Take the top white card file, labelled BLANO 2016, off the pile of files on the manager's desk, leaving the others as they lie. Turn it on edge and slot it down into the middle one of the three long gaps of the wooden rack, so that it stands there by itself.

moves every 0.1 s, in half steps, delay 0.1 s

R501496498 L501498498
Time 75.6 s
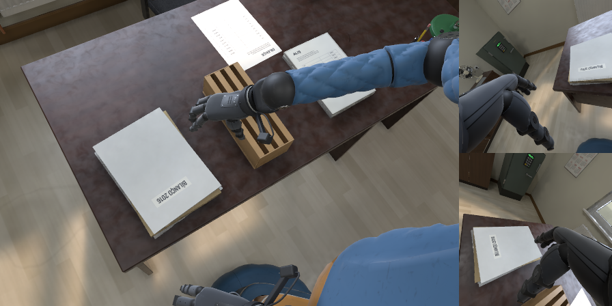C567 R515696348500600500403500523096t517487622i529606624m506607625r482607621e611619348 L513689251500600500597500477096t517513622i529394624m506393625r482393621e543653167

R494496500499504502500t500505502i499494501m500494500r501494500 L501498496
R481494505495508503500t500511502i499489501m500488500r501488500 L498498494
R465492509491514506500t500506502i500497501m500498500r501494500 L496498491
R452490513490518509500t500520503i499490502m500494500r500495500 L493498487
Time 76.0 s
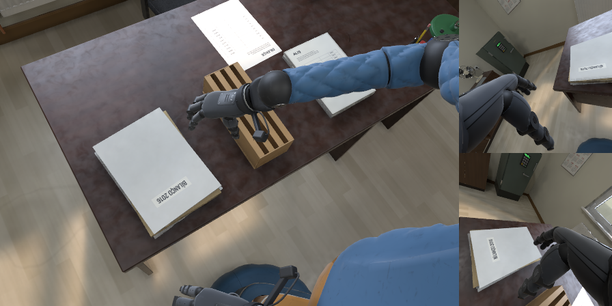C567 R512695349498600497404499527087t517494624i528597625m506599625r483598621e610620347 L513689250500600500597500477096t517513622i529394624m506393625r482393621e543653166

R444490515488522511500t500503500i500497500r500498500 L490498484
R436488517487524512500t500510501i500493501r500497500 L487498483
R432488518485526512500t501519500i499489500m500493500 L484496479
R432488518485526514500t500495499i500503499m500499500 L482496478
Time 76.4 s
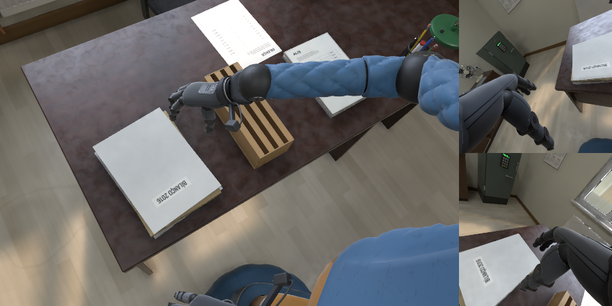C567 R498694352489599488410495543074t517504625i528593626m506596625r483596621e602627343 L510689247500600500597500477096t517513622i529394624m506393625r482393621e542653164

R434488517485528514500t500504500i500498500m500496500 L481498476
R433488520485528512500t499485498i501508499m500502500 L481498476
R432490518485526512500m500502500 L479498475
R432488518485526514500 L479498475
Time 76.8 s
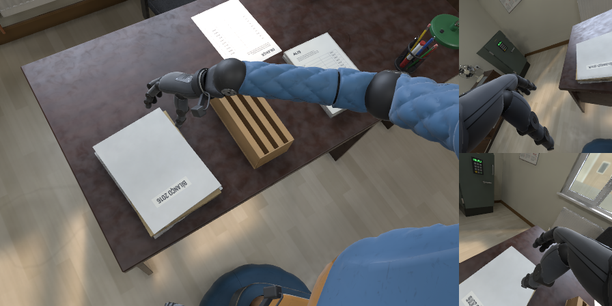C567 R482692356476595479422494562072t517505625i528592626m506593625r483595621e590634338 L505689242500600500597500477096t517513622i529394624m506393625r482393621e540652159

R434488517485528514500i500501499 L481498474
R434488517485528514500 L481498476
R432488518485526514500 L484498477e485494481
R432488518485526512500 L484498479
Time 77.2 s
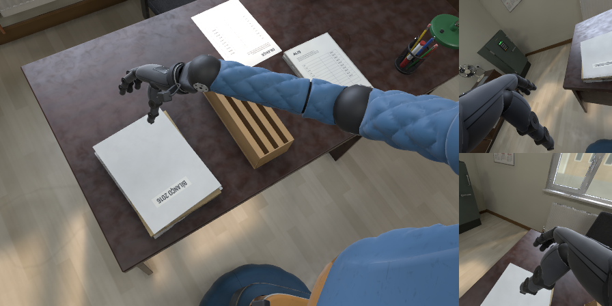C567 R466690360462588473437496577080t516498624i528594625m506595625r483595621e576638331 L500689237500600500597500477096t517513622i529394624m506393625r482393621e538652155

R438490516487524512500 L485498481
R445490512490522509500 L490498484
R453490510493514506500 L495498487
R461490508 L496496491
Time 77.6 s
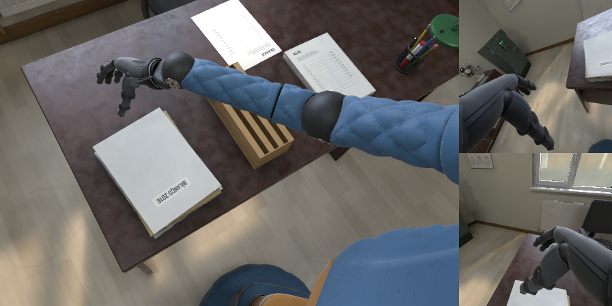C567 R452688364451582472451500587080t516498624i528595624m506595625r483595621e560636326 L497689234500600500597500477096t517513622i529394624m506393625r482393621e536650151

R475492507
L501498498
hold
hold
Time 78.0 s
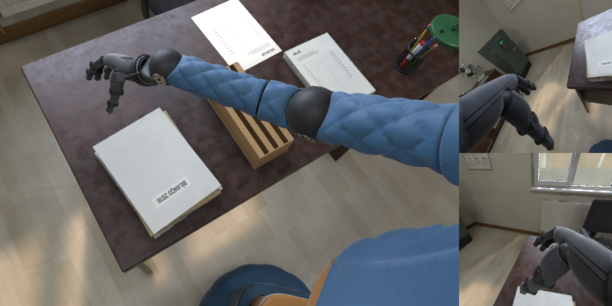C567 R447688365450582472451501587080t516498624i528595624m506595625r483595621e552632325 L497689233500600500597500477096t517513622i529394624m506393625r482393621e536650150

hold
R501496498
hold
R501494496 L501496498
hold
L503496495
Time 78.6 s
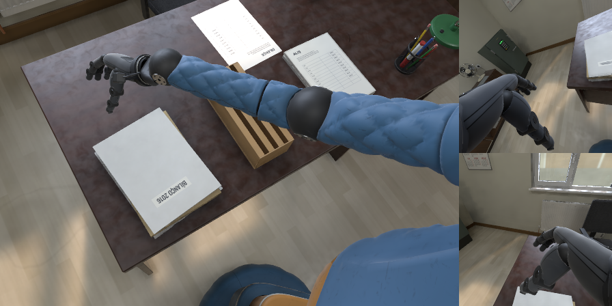C567 R447688365450582472451500587080t516498624i528595624m506595625r483595621e552632325 L497689233500600500597500477096t517513622i529394624m506393625r482393621e536650150

R503496497
L501498498
hold
R501502498 L501504498e509510504
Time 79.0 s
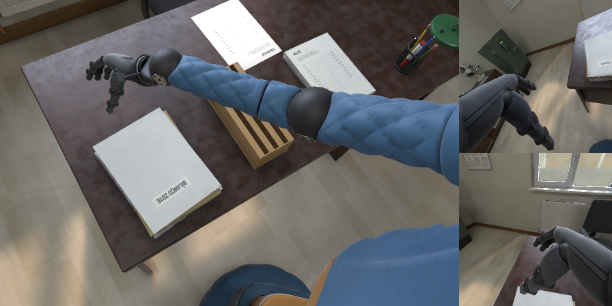C567 R447687365450582472451500587080t516498624i528595624m506595625r483595621e553632325 L497689233500600500597500477096t517513622i529394624m506393625r482393621e536650150

R501512498e497516497 L501514498e524524506
R503522497e496530493 L503524497e529538509
R503532497e496540493 L501534498e527546509
R501542496e494544493 L501542498e527550509
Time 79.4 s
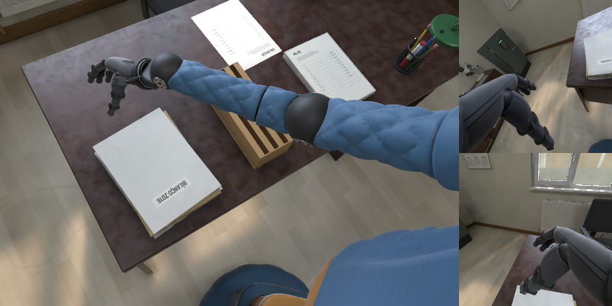C567 R447692365450582472451500587080t516498624i528595624m506595625r483595621e552636324 L497693233500600500597500477096t517513622i529394623m506393625r482393621e540655151

R501550496e492542492 L502550499e529550509
R501546498e492540494 L501548498e525546508
R501538498e495540497 L501540498e519544508
R501534498e497542497 L501538498e514544507
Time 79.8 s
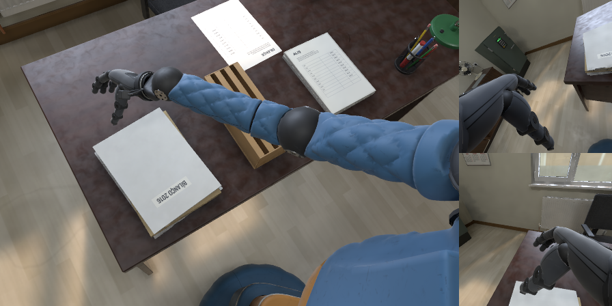C567 R447703365450582472451500587080t516498624i528595624m506595625r483595621e551646323 L497704233500600500597500477096t517513622i529394623m506393625r482393621e546666153

R501536498e497542497 L501538498e512544507
R501538498e497542497 L503540497e514544507
R501538498e497542497 L501540498e514544507
R501536498e497544497 L501536498e512544507
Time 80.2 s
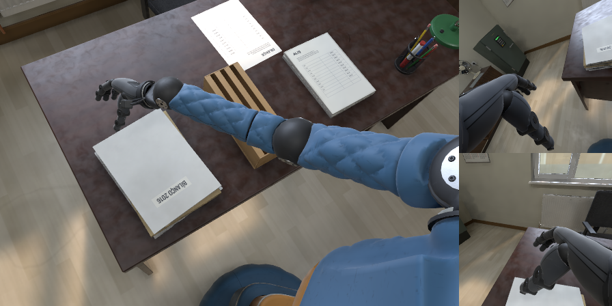C567 R447712365450582472451500587080t516498624i528595624m506595625r483595621e551656322 L497714233500600500597500477096t517513622i529394623m506393625r482393621e550676154

R501536498e498544499 L502538499e510544508
R503538497e499544498 L501540498e510544508
R503538497e499544496 L501538498e512544507
R501540498e497544497 L502540499e515542509
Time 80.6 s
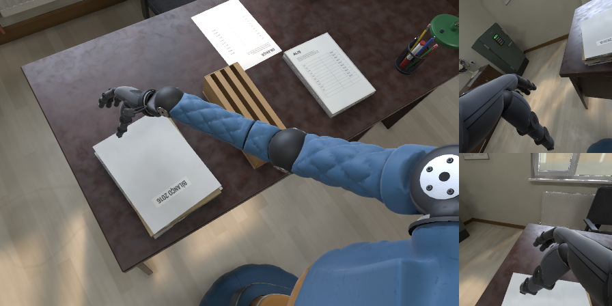C567 R447722365450582472451500587080t516498624i528595624m506595625r483595621e551666322 L497723233500600500597500477096t517513622i529394623m506393625r482393621e553686156

R501538498e498544499 L501540498e513542509
R501536498e498544499 L501538498e513542509
R501536498e497544497 L501538498e515542511
R501536498e497544497 L501538498e515542511
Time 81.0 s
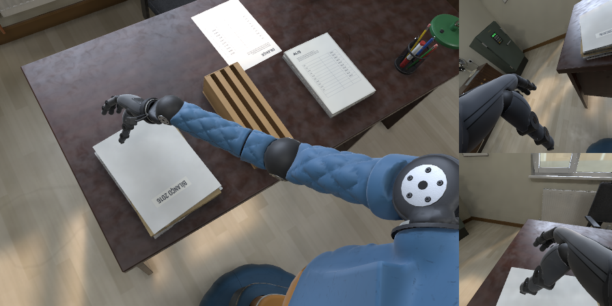C567 R447731365450582472451500587080t516498624i528595624m506595625r483595621e551676321 L497732233500600500597500477096t517513622i529394623m506393625r482393621e556696158

R501534498e499546496 L501536498e516542512
R501530498e499548496 L501532498e518542514
R501522498e501544498 L501524498e519538516
R501510498e499526496 L501512498e519522516
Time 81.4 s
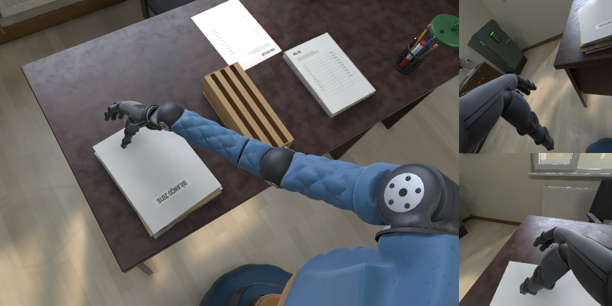C567 R447739365450582472451500587080t516498624i528595624m506595625r483595621e551687321 L497740233500600500597500477096t517513622i529394623m506393625r482393621e560705160

Le516506512
R501496498
hold
hold
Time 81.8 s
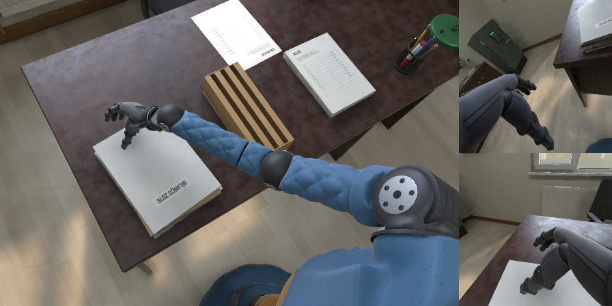C567 R447740365450582472451500587080t516498624i528595624m506595625r483595621e551690320 L497741233500600500597500477096t517513622i529394623m506393625r482393621e563708162

hold
R503508497
R503520497501502502500
R503526497
R503522497
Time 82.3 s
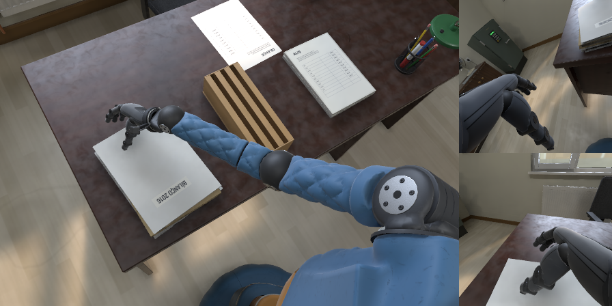C567 R447742365450582472452500588080t516498624i528595624m506595625r483595621e551690320 L497741233500600500597500477096t517513622i529394623m506393625r482393621e563708162

R503514495
R504506493
R511500485
R517498479
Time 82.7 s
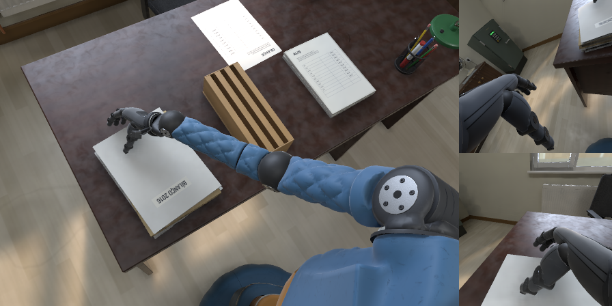C567 R447747364449582472452500588080t516498624i528595624m506595625r483595621e550690319 L497741233500600500597500477096t517513622i529394623m506393625r482393621e563708162

R523498471
R526496466
R529498461
R528498464
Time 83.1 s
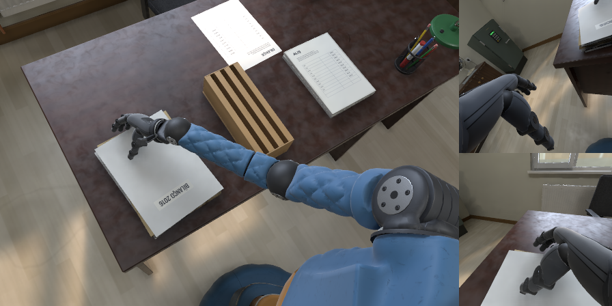C567 R452746359449582473452500588080t516498624i528595624m506595625r483597621e557695315 L497741233500600500597500477096t517513622i529394623m506393625r482393621e563708162

R522498472r500497500
R513498480
R507498488r500497500
Rr500497500
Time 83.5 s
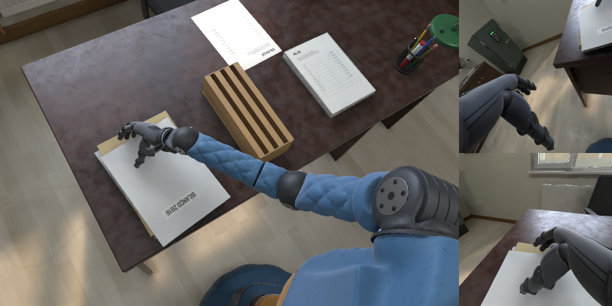C567 R456746353449582473452499588080t516498624i528595624m506595625r483596621e563700311 L497741233500600500597500477096t517513622i529394623m506393625r482393621e563708162

hold
hold
R505484495504500499500t501499500i500498500r500498500
R508470490508502500500t501506501i500495501m500498500
R519466477513504501500r500498500e527514478
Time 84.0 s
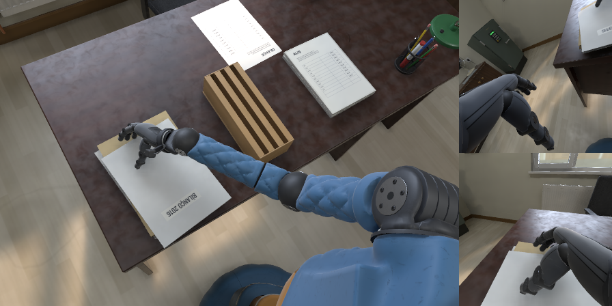C567 R457746353450582474452499588080t516498624i528594624m506595625r483594621e564700311 L497741233500600500597500477096t517513622i529394623m506393625r482393621e563708162

R535470462519504501500t500507501i500496501m500497500e549520475
R550476448527504501500t500499499i500497500m500496500r501494500e568524466
R562480436531506500500t500503499i499492499m500491500r501490500e579522463
R565484431533506502500t500505499i499492499m500488500r501487500e581516469
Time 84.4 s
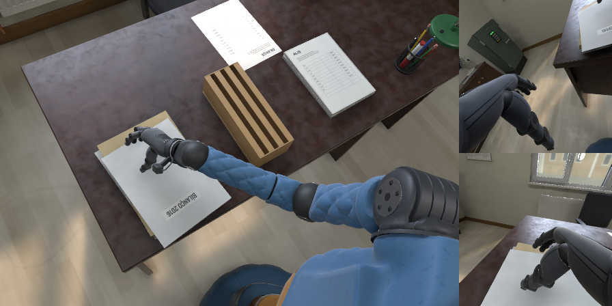C567 R464740346448585488455485588070t517504625i527589625m506592625r483592621e575704305 L497741233500600500597500477096t517513622i529394623m506393625r482393621e563708162

R563490432533504502500t500509500i499490500m500488500r501488500e578508475
R563494434533504502500t500510500i499490500m500488500r501489500e572502481
R564496436533506502500t500510500i499493500m500494500r500495500e565498489
R563496434531506500500t500509500i499495500m500495500r500495500e559494495
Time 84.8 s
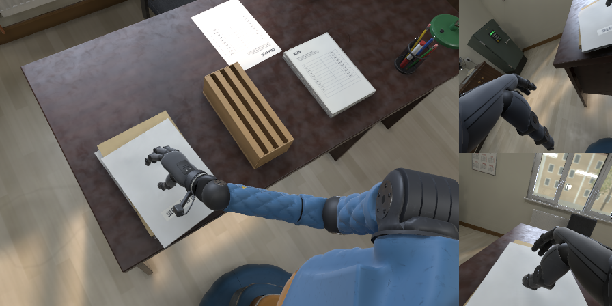C567 R479737332448584512459463583050t517511624i526578625m506578625r485577621e592707298 L497741233500600500597500477096t517513622i529394623m506393625r482393621e563708162

R561498434531506500500t500509500i500495500m500495500r500496500e550494485
R561502434533506502500t500506499i500494499m500496499r500496500e542494485
R561504434533504502500t500501500i500498500m500498500r500499500e536496480
R561512434533504500500t500500499r500498500e526496483
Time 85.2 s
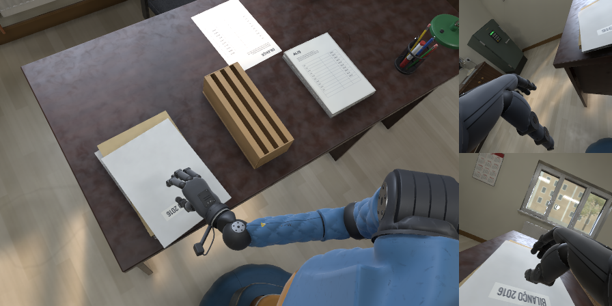C567 R492737319448578534464443574033t517522624i526571625m506571625r485571621e604705296 L497741233500600500597500477096t517513622i529394623m506393625r482393621e563708162

R559522433533506500500t500508499i500496500m500498500e513498488
R549530442533506502500t500502500i500499500m500498500e497502488
R539536453533506500500t500506499i500496499e479506491
R526540466529506499500t500498500i500501500e470508489
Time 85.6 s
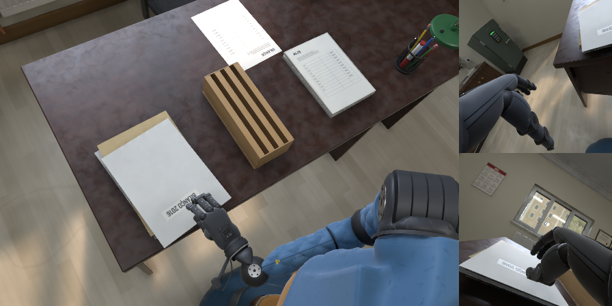C567 R505741306449566555467426558026t517526623i525568625m506570624r485570621e608705292 L497741233500600500597500477096t517513622i529394623m506393625r482393621e563708162

R513542480523504500500
R507536488516502500500
R504528493510502499500 L502498499
R503514497
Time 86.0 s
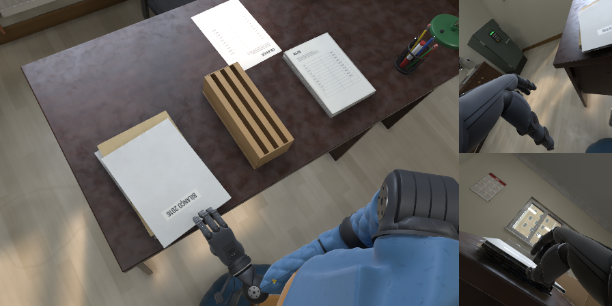C567 R509749301450554568469416545028t517525623i525568624m506569624r485569621e602707289 L497741233500600500597500477096t517513622i529394623m506393625r482393621e563708162

R501504498
R502498499500500500500
hold
R500498500
R497502503507500504500
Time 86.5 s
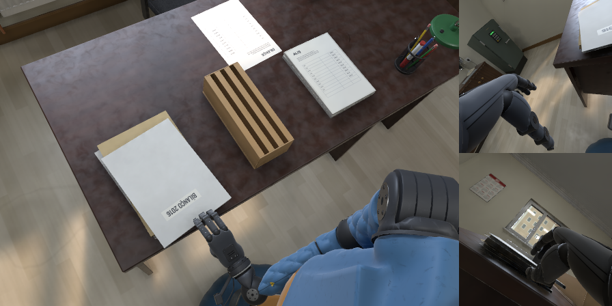C567 R509751300451553569469415543028t517525623i525568625m506569624r485569621e600707288 L497741233500600500597500477096t517513622i529394623m506393625r482393621e563708162

R494508508515500509500
R488510516518500512500
R485508522520500513500t500501500i500498500m500497500r500498500
R483506523518500512500t500502500m500499500
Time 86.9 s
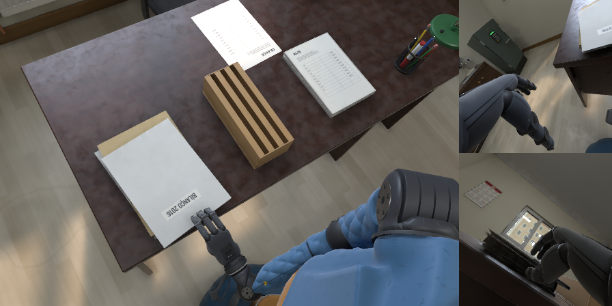C567 R506753304447539575477408532027t517525623i525568625m506569625r485569621e591708287 L497741233500600500597500477096t517513622i529394623m506393625r482393621e563708163

R485502521513500509500t501511498i500494499m500497499r500495500
R489500515t500503501i500496500m500496500
R494500510t499502501i500496500r500496500
R497498505t499500501i500497500m500496500r500496500
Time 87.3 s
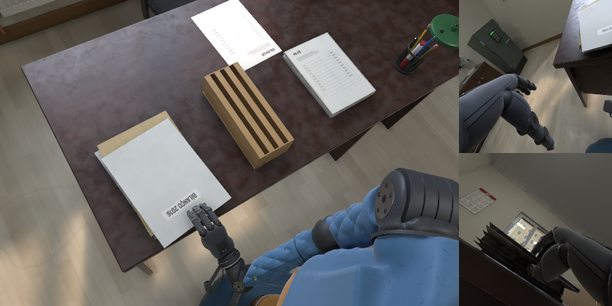C567 R503754308445532577481405526018t518531623i525564624m506565624r486565621e585708287 L497741233500600500597500477096t517513622i529394623m506393625r482393621e563708163

R499496502t499503500i500496500m500495500r500496500
Rt500505500i500496500r500496500
R502494499i500497500m500496500r500496500
Rt500504500i500496500m500495500r500496500
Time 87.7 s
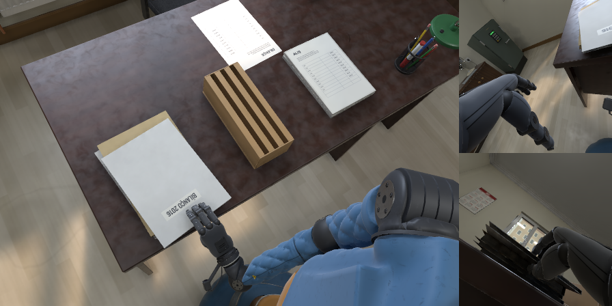C567 R503753308445533577481406526011t517533624i525559624m506560624r486560621e585708288 L497741233500600500597500477096t517513622i529394623m506393625r482393621e563708162

Rt500499500i500496500r500496500
Ri500496500m500495500r500496500
Rt501511497i500496499m500498499r500496500
Rt503526490i499490495m500495497
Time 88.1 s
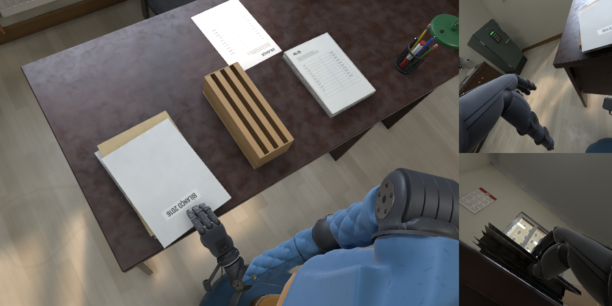C567 R503753308445533577481405526008t517532624i524556625m506556625r487556621e586708288 L497741233500600500597500477096t517513622i529394623m506393625r482393621e563708162

Rt505537482i499483491m500492495r500495498
R502498499i499482491m500491495r500494497
R502500499t505534483m500490495
hold
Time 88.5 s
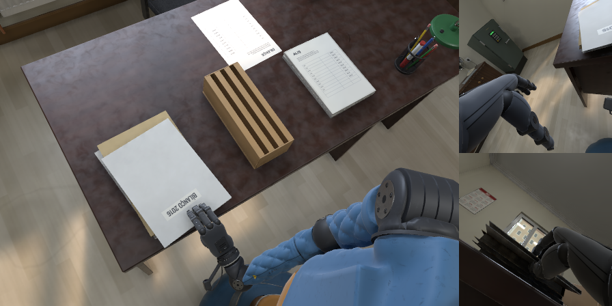C567 R503753308445532577481405526004t516536623i524556624m506557624r487555621e585708288 L497741233500600500597500477096t517513622i529394623m506393625r482393621e563708162

hold
hold
R500484500
R499468502
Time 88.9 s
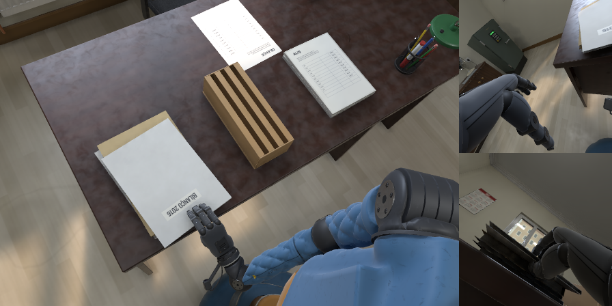C567 R503753308445532577481405525004t516536623i524556624m506557624r487555621e585708288 L497741233500600500597500477096t517513622i529394623m506393625r482393621e563708162

R498454507
R494440510496500499500
R491424515493500498500
R487410520493500496500
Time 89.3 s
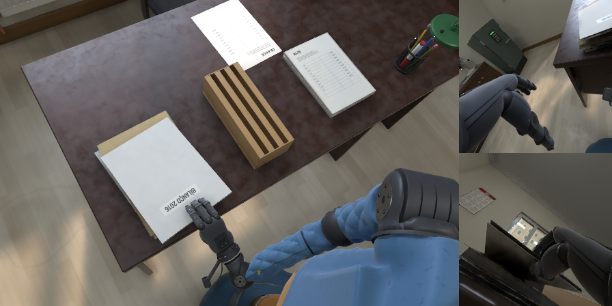C567 R502742310446534577480406528003t516537623i524556624m506556624r487556621e592708293 L497741233500600500597500477096t517513622i529394623m506393625r482393621e563708162

R482400527490500492500
R481396530485500489500
R480396534482500488500t506531485
R477396539480500487500
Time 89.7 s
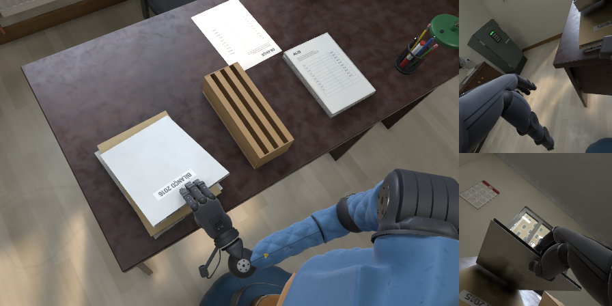C567 R498721316449546573472411537002t516538622i524556624m506557624r487556621e600705300 L497741233500600500597500477096t517513622i529394623m506393625r482393621e563708162

R478398543477500483500
R481398544475500482500e475500515
R484402543472500480500i498481491m500489494r501492496e454500520
R487406545472498478500e439498526
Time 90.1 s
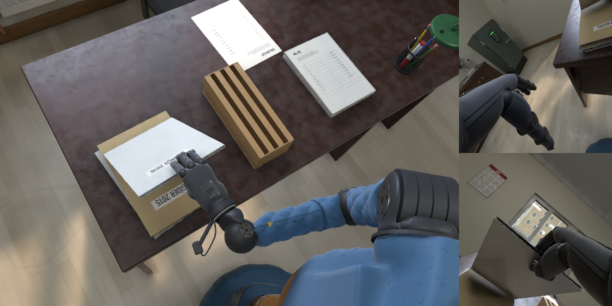C567 R493701326457566562460425553002t517539622i524557624m506557624r487556621e599705304 L497741233500600500597500477096t517513622i529394623m506393625r482393621e563708162

R491416544476492479500e438492539
R495426543480486478500
R500434539482480478500t504528486i498478489r500494497
R503438536482476480500
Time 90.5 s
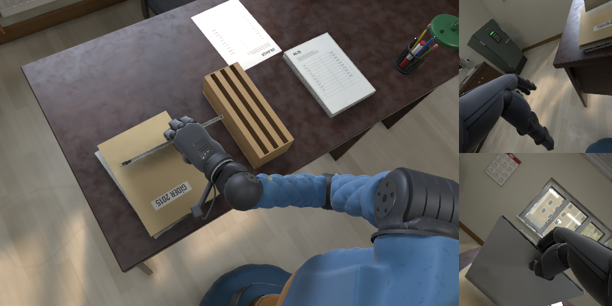C567 R491683337468585542441447561001t518540622i525559625m506557624r487555620e583701316 L497741233500600500597500477096t517513622i529394623m506393625r482393621e563708162

R505444536485476481500
R509450535487474481500
R513454534489472480500e479456563
R515456533491472480500
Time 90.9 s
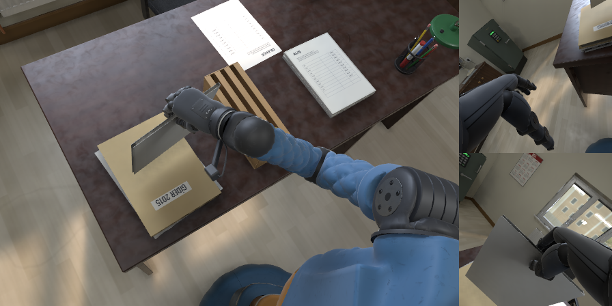C567 R492674344474592528425462554001t518540622i525559625m506557624r487554620e577696326 L497741233500600500597500477096t517513622i529394623m506393625r482393621e563708162

R517458533492474477500
R520462530492474477500t503527487i498476489
R522468529492474477500e501442560
R524470529491476475500e521426571
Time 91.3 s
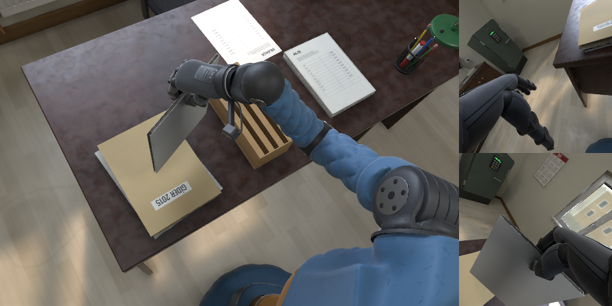C567 R496666351485597518410480538002t518540622i525559625m506557624r487554620e573685338 L497741233500600500597500477096t517513622i529394623m506393625r482393621e563708162

R526472528493476475500e528418569
R527474526495476474500e535418561
R531478525497476474500e538418552
R536478526500476475500e543418545
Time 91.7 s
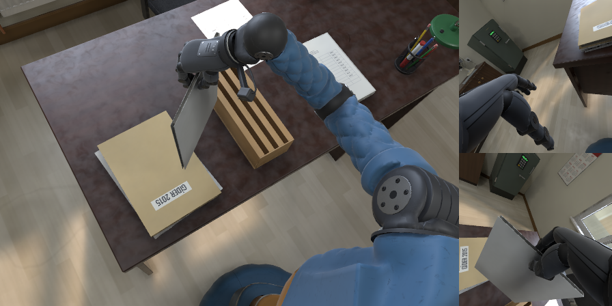C567 R502662358503599512402500521002t518539622i524558625m506556624r487554620e579668353 L497741233500600500597500477096t517513622i529394623m506393625r482393621e563708162

R541482529500474477500e546420535
R545484530501472479500i498478489r500496498e546428525
R554484531502468483500e543452514
R560486530503466489500e540480504
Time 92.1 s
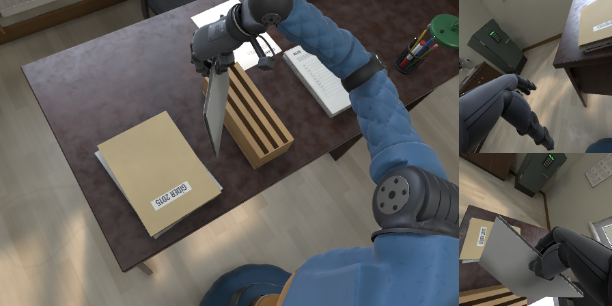C567 R512659365517597515401517500002t517538622i524557625m506556624r487554620e589651361 L497741233500600500597500477096t517513622i529394623m506393625r482393621e563708162

R561488529504466499500e535514493
R563490529502466506500e536530486
R565494528501466510500e537536482
R565496526499468513500e541530481
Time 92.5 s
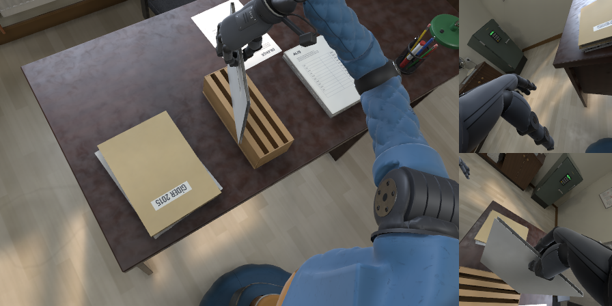C567 R525657373511597520405516474002t517538623i524557624m506556624r487554620e598653360 L497741233500600500597500477096t517513622i529394623m506393625r482393621e563708162

R567498526495470514500e543520483
R564498524495470514500e540512485
R557498520498472509500e534502489
R550500516499476504500e528492495
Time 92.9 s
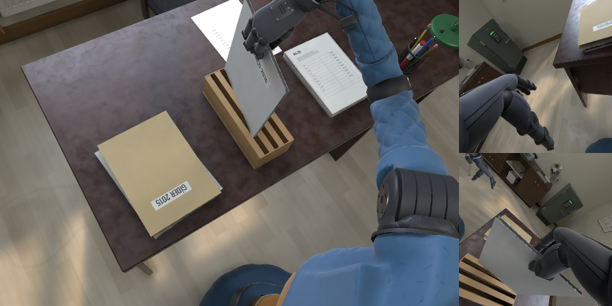C567 R539658379495598518412505452002t517538623i524557624m506556624r487554620e607659356 L497741233500600500597500477096t517513622i529394623m506393625r482393621e563708162

R538498513499482502500e520494497
R529498509499486502500e514494498
R519496503500492500500e512492499
R510496499e508492500
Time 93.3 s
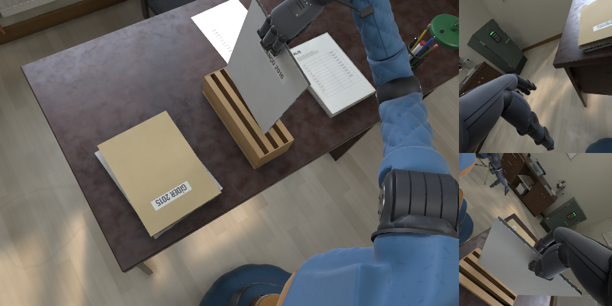C567 R546658382491598516420502441002t517538623i524557624m506556624r487554620e611658355 L497741233500600500597500477096t517513622i529394623m506393625r482393621e563708162

Rt502529486r500497499e504494501
R501494498502500499500
hold
hold
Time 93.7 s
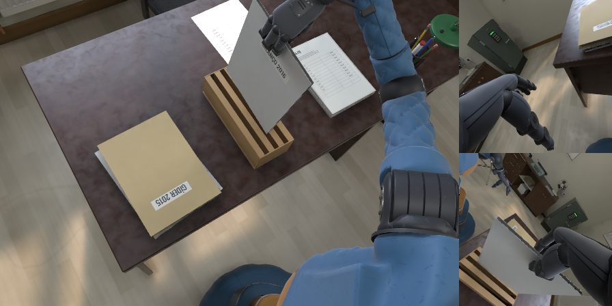C567 R546658383491598516420503440002t517538622i524557624m506556624r487555620e613657355 L497741233500600500597500477096t517513622i529394623m506393625r482393621e563708162

hold
hold
hold
R502494493
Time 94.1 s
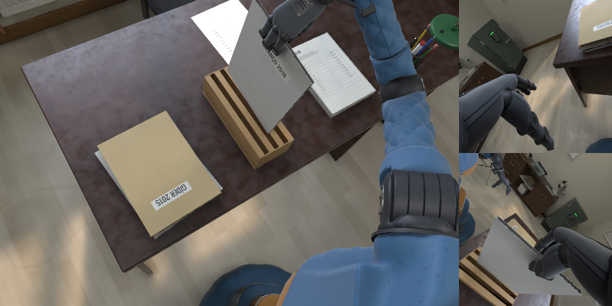C567 R547658383491598516420503440002t517538622i524557624m506556624r487555620e613657355 L497741233500600500597500477096t517513622i529394623m506393625r482393621e563708162

hold
hold
hold
R501500498
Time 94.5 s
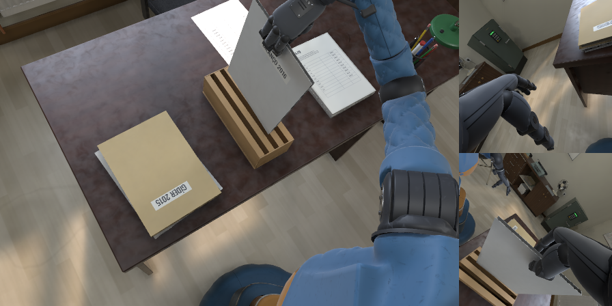C567 R547658382491598516420503440002t517538622i524557624m506556624r487555620e613657355 L497741233500600500597500477096t517513622i529394623m506393625r482393621e563708162

R503504497e510496497
R503508497e515494496
R503508497e514496496
R503508497e512498497
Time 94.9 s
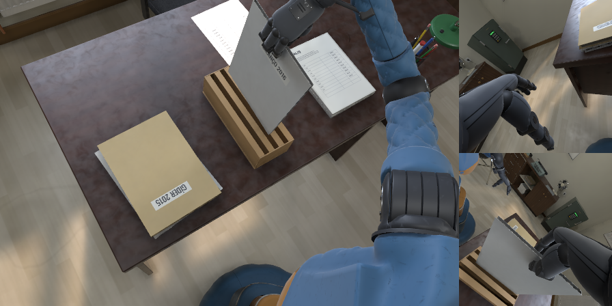C567 R547661382491598516420503440002t517538622i524557624m506556624r487555620e615656354 L497741233500600500597500477096t517513622i529394623m506393625r482393621e563708162

R501508498e512496497
R501510498e512496497
R501510498e511498495
R503512497e509500496
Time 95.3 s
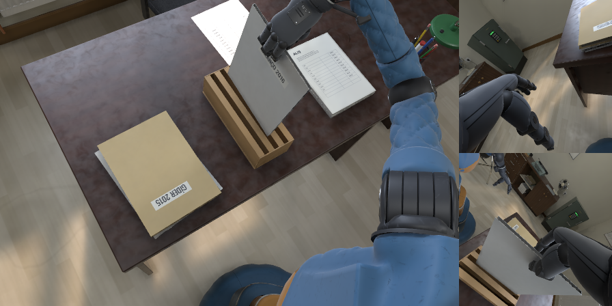C567 R547664382491598516420503440002t517538622i524557624m506556624r487555620e617656353 L497741233500600500597500477096t517513622i529394623m506393625r482393621e563708162

R501512496e505506495
R501508496e501506498
R501500498
Rt503528487i498478489r500495498
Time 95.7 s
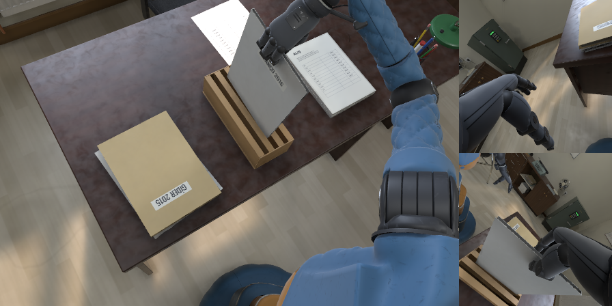C567 R547667382491598516420503440002t517538622i524557624m506556624r487555620e619657352 L497741233500600500597500477096t517513622i529394623m506393625r482393621e563708162

hold
hold
R501506502498502499500
R498516509495502497500
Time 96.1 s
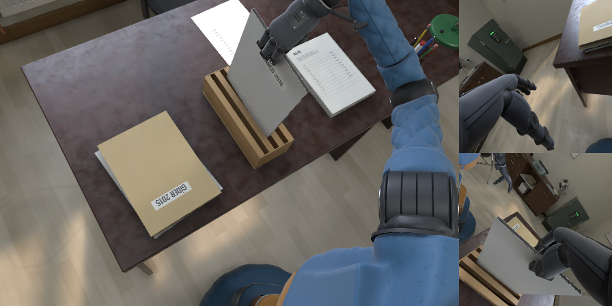C567 R547667382491598516420503440002t517538623i524557624m506556624r487554620e619657352 L497741233500600500597500477096t517513622i529394623m506393625r482393621e563708162

R494526516495502497500
R491530521495500497500
R489536521493500496500
R487538522493500496500
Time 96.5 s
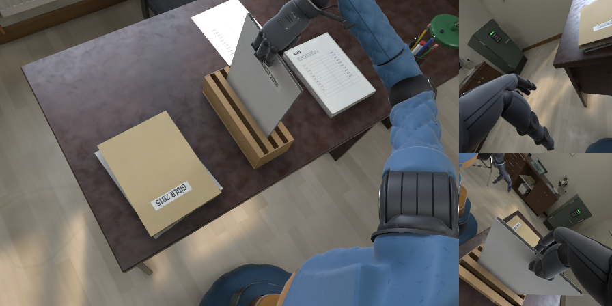C567 R545676387495599510419502441002t517538623i524556624m506556624r487554620e617655354 L497741233500600500597500477096t517513622i529394623m506393625r482393621e563708162

R489538520493500496500
R490534517493500496500
R493530512495500497500
R495522505498500499500
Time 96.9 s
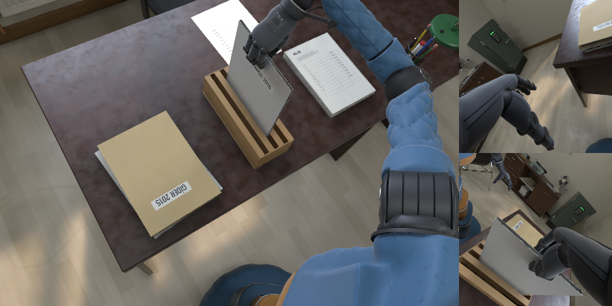C567 R542684391499600505419502441002t517538623i524556624m506556624r487554620e614653356 L497741233500600500597500477096t517513622i529394623m506393625r482393621e563708162

R500514500
R501506498
hold
R501498498
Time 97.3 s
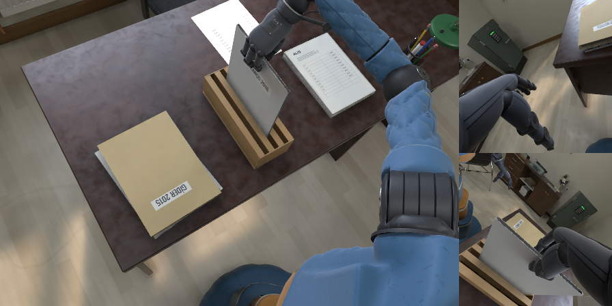C567 R542688392499600504419501441002t517538623i524556624m506556624r487554620e613653356 L497741233500600500597500477096t517513622i529394623m506393625r482393621e563708162

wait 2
R501498498t502522491i499483492m500492496r500497499
R499498496t501508498i500494498m500497499r500499500
Rt500499500i500501500m500501500r500501500
R498498494t500499500r500501500
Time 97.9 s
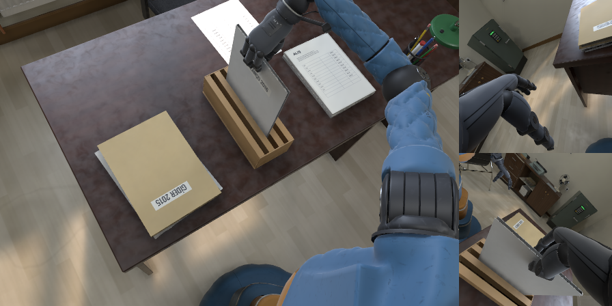C567 R541688392499600504419502441003t517537623i524557624m506556624r487554620e612653356 L497741233500600500597500477096t517513622i529394623m506393625r482393621e563708162

R500494494502500501500t500499500i500502500m500502500r500502500
R506488490t500498500i500502500m500503500r500503500
R511476480507500504500t500495500i501506500m500506500r499508500
R517464471513500509500t500488500i501511500m500511500r499509500e530520480
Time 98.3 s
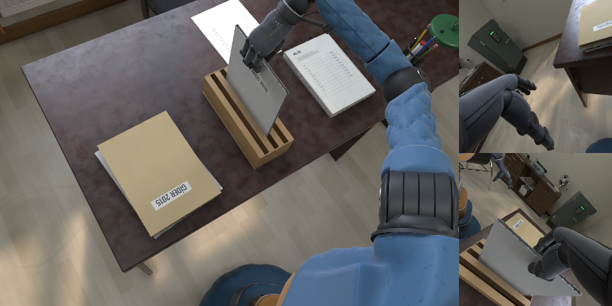C567 R542686391498600506419502441009t517534623i525560625m506559624r487557620e613654356 L497741233500600500597500477096t517513622i529394623m506393625r482393621e563708162

R527452460518500512500t500484500i501515500m500515500r499513501
R537446451520502511500t500482500i502518500m500518500r499515501
R542444439521506511500t500482500i502518500m500517500r498520501
R542446433521512511500t500481500i502518500m500519500r499516501
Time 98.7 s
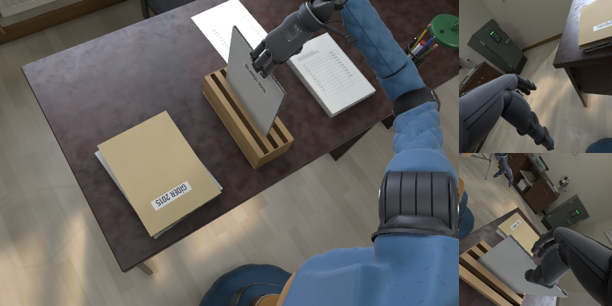C567 R548676382489597520418503442044t517517623i526577625m506577624r485573621e621660349 L497741233500600500597500477096t517513622i529394623m506393625r482393621e563708162

R539454436517518510500r499515500
R534462441514524507500r499510499
R527474454509522504500m500503500
R518484466505518503500i500501500
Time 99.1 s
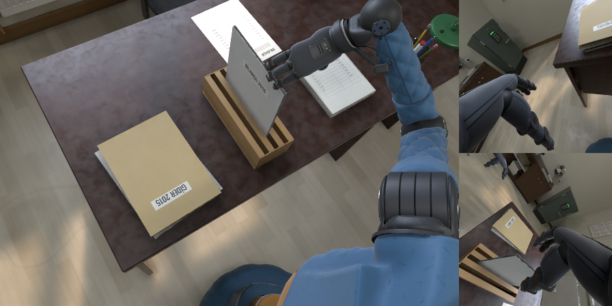C567 R556667370487593535410504456075t517501623i528592625m506592624r483591621e629669339 L497741233500600500597500477096t517513622i529394623m506393625r482393621e563708162

R510492483
hold
R499496498
hold
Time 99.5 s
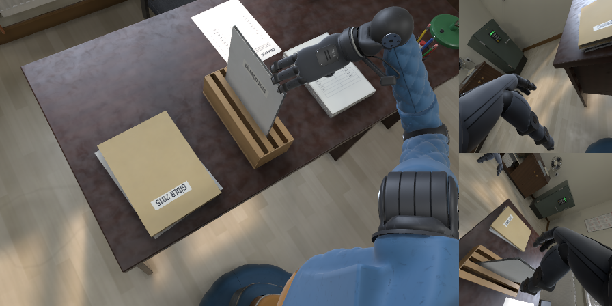C567 R558666367489592537408504461076t517500623i528593625m506593624r483593621e631671335 L497741233500600500597500477096t517513622i529394623m506393625r482393621e563708162

hold
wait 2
R501498498500502500500
hold
R503496495500500500500
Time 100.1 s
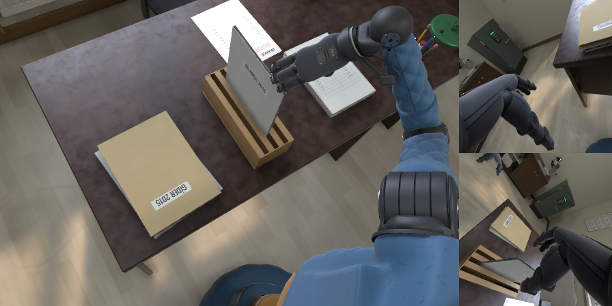C567 R557666367489592537408504462076t517500623i528593625m506593624r483593621e631671336 L497741233500600500597500477096t517513622i529394623m506393625r482393621e563708162

hold
R501498498
hold
hold
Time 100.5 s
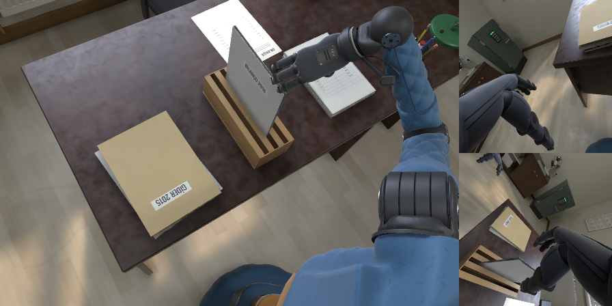C567 R558666367489592536408504462076t517500623i528593625m506593624r483593621e631671336 L497741233500600500597500477096t517513622i529394623m506393625r482393621e563708162

hold
hold
hold
hold
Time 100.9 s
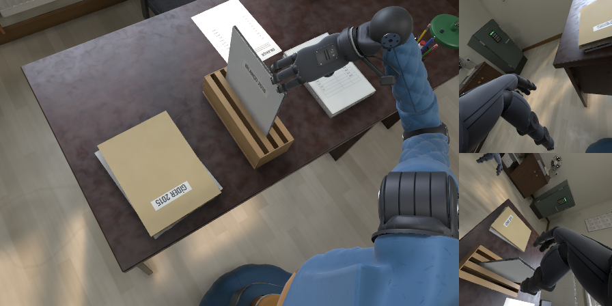C567 R558666367489592536408504462076t517500623i528593625m506593624r483593621e631671336 L497741233500600500597500477096t517513622i529394623m506393625r482393621e563708162

done
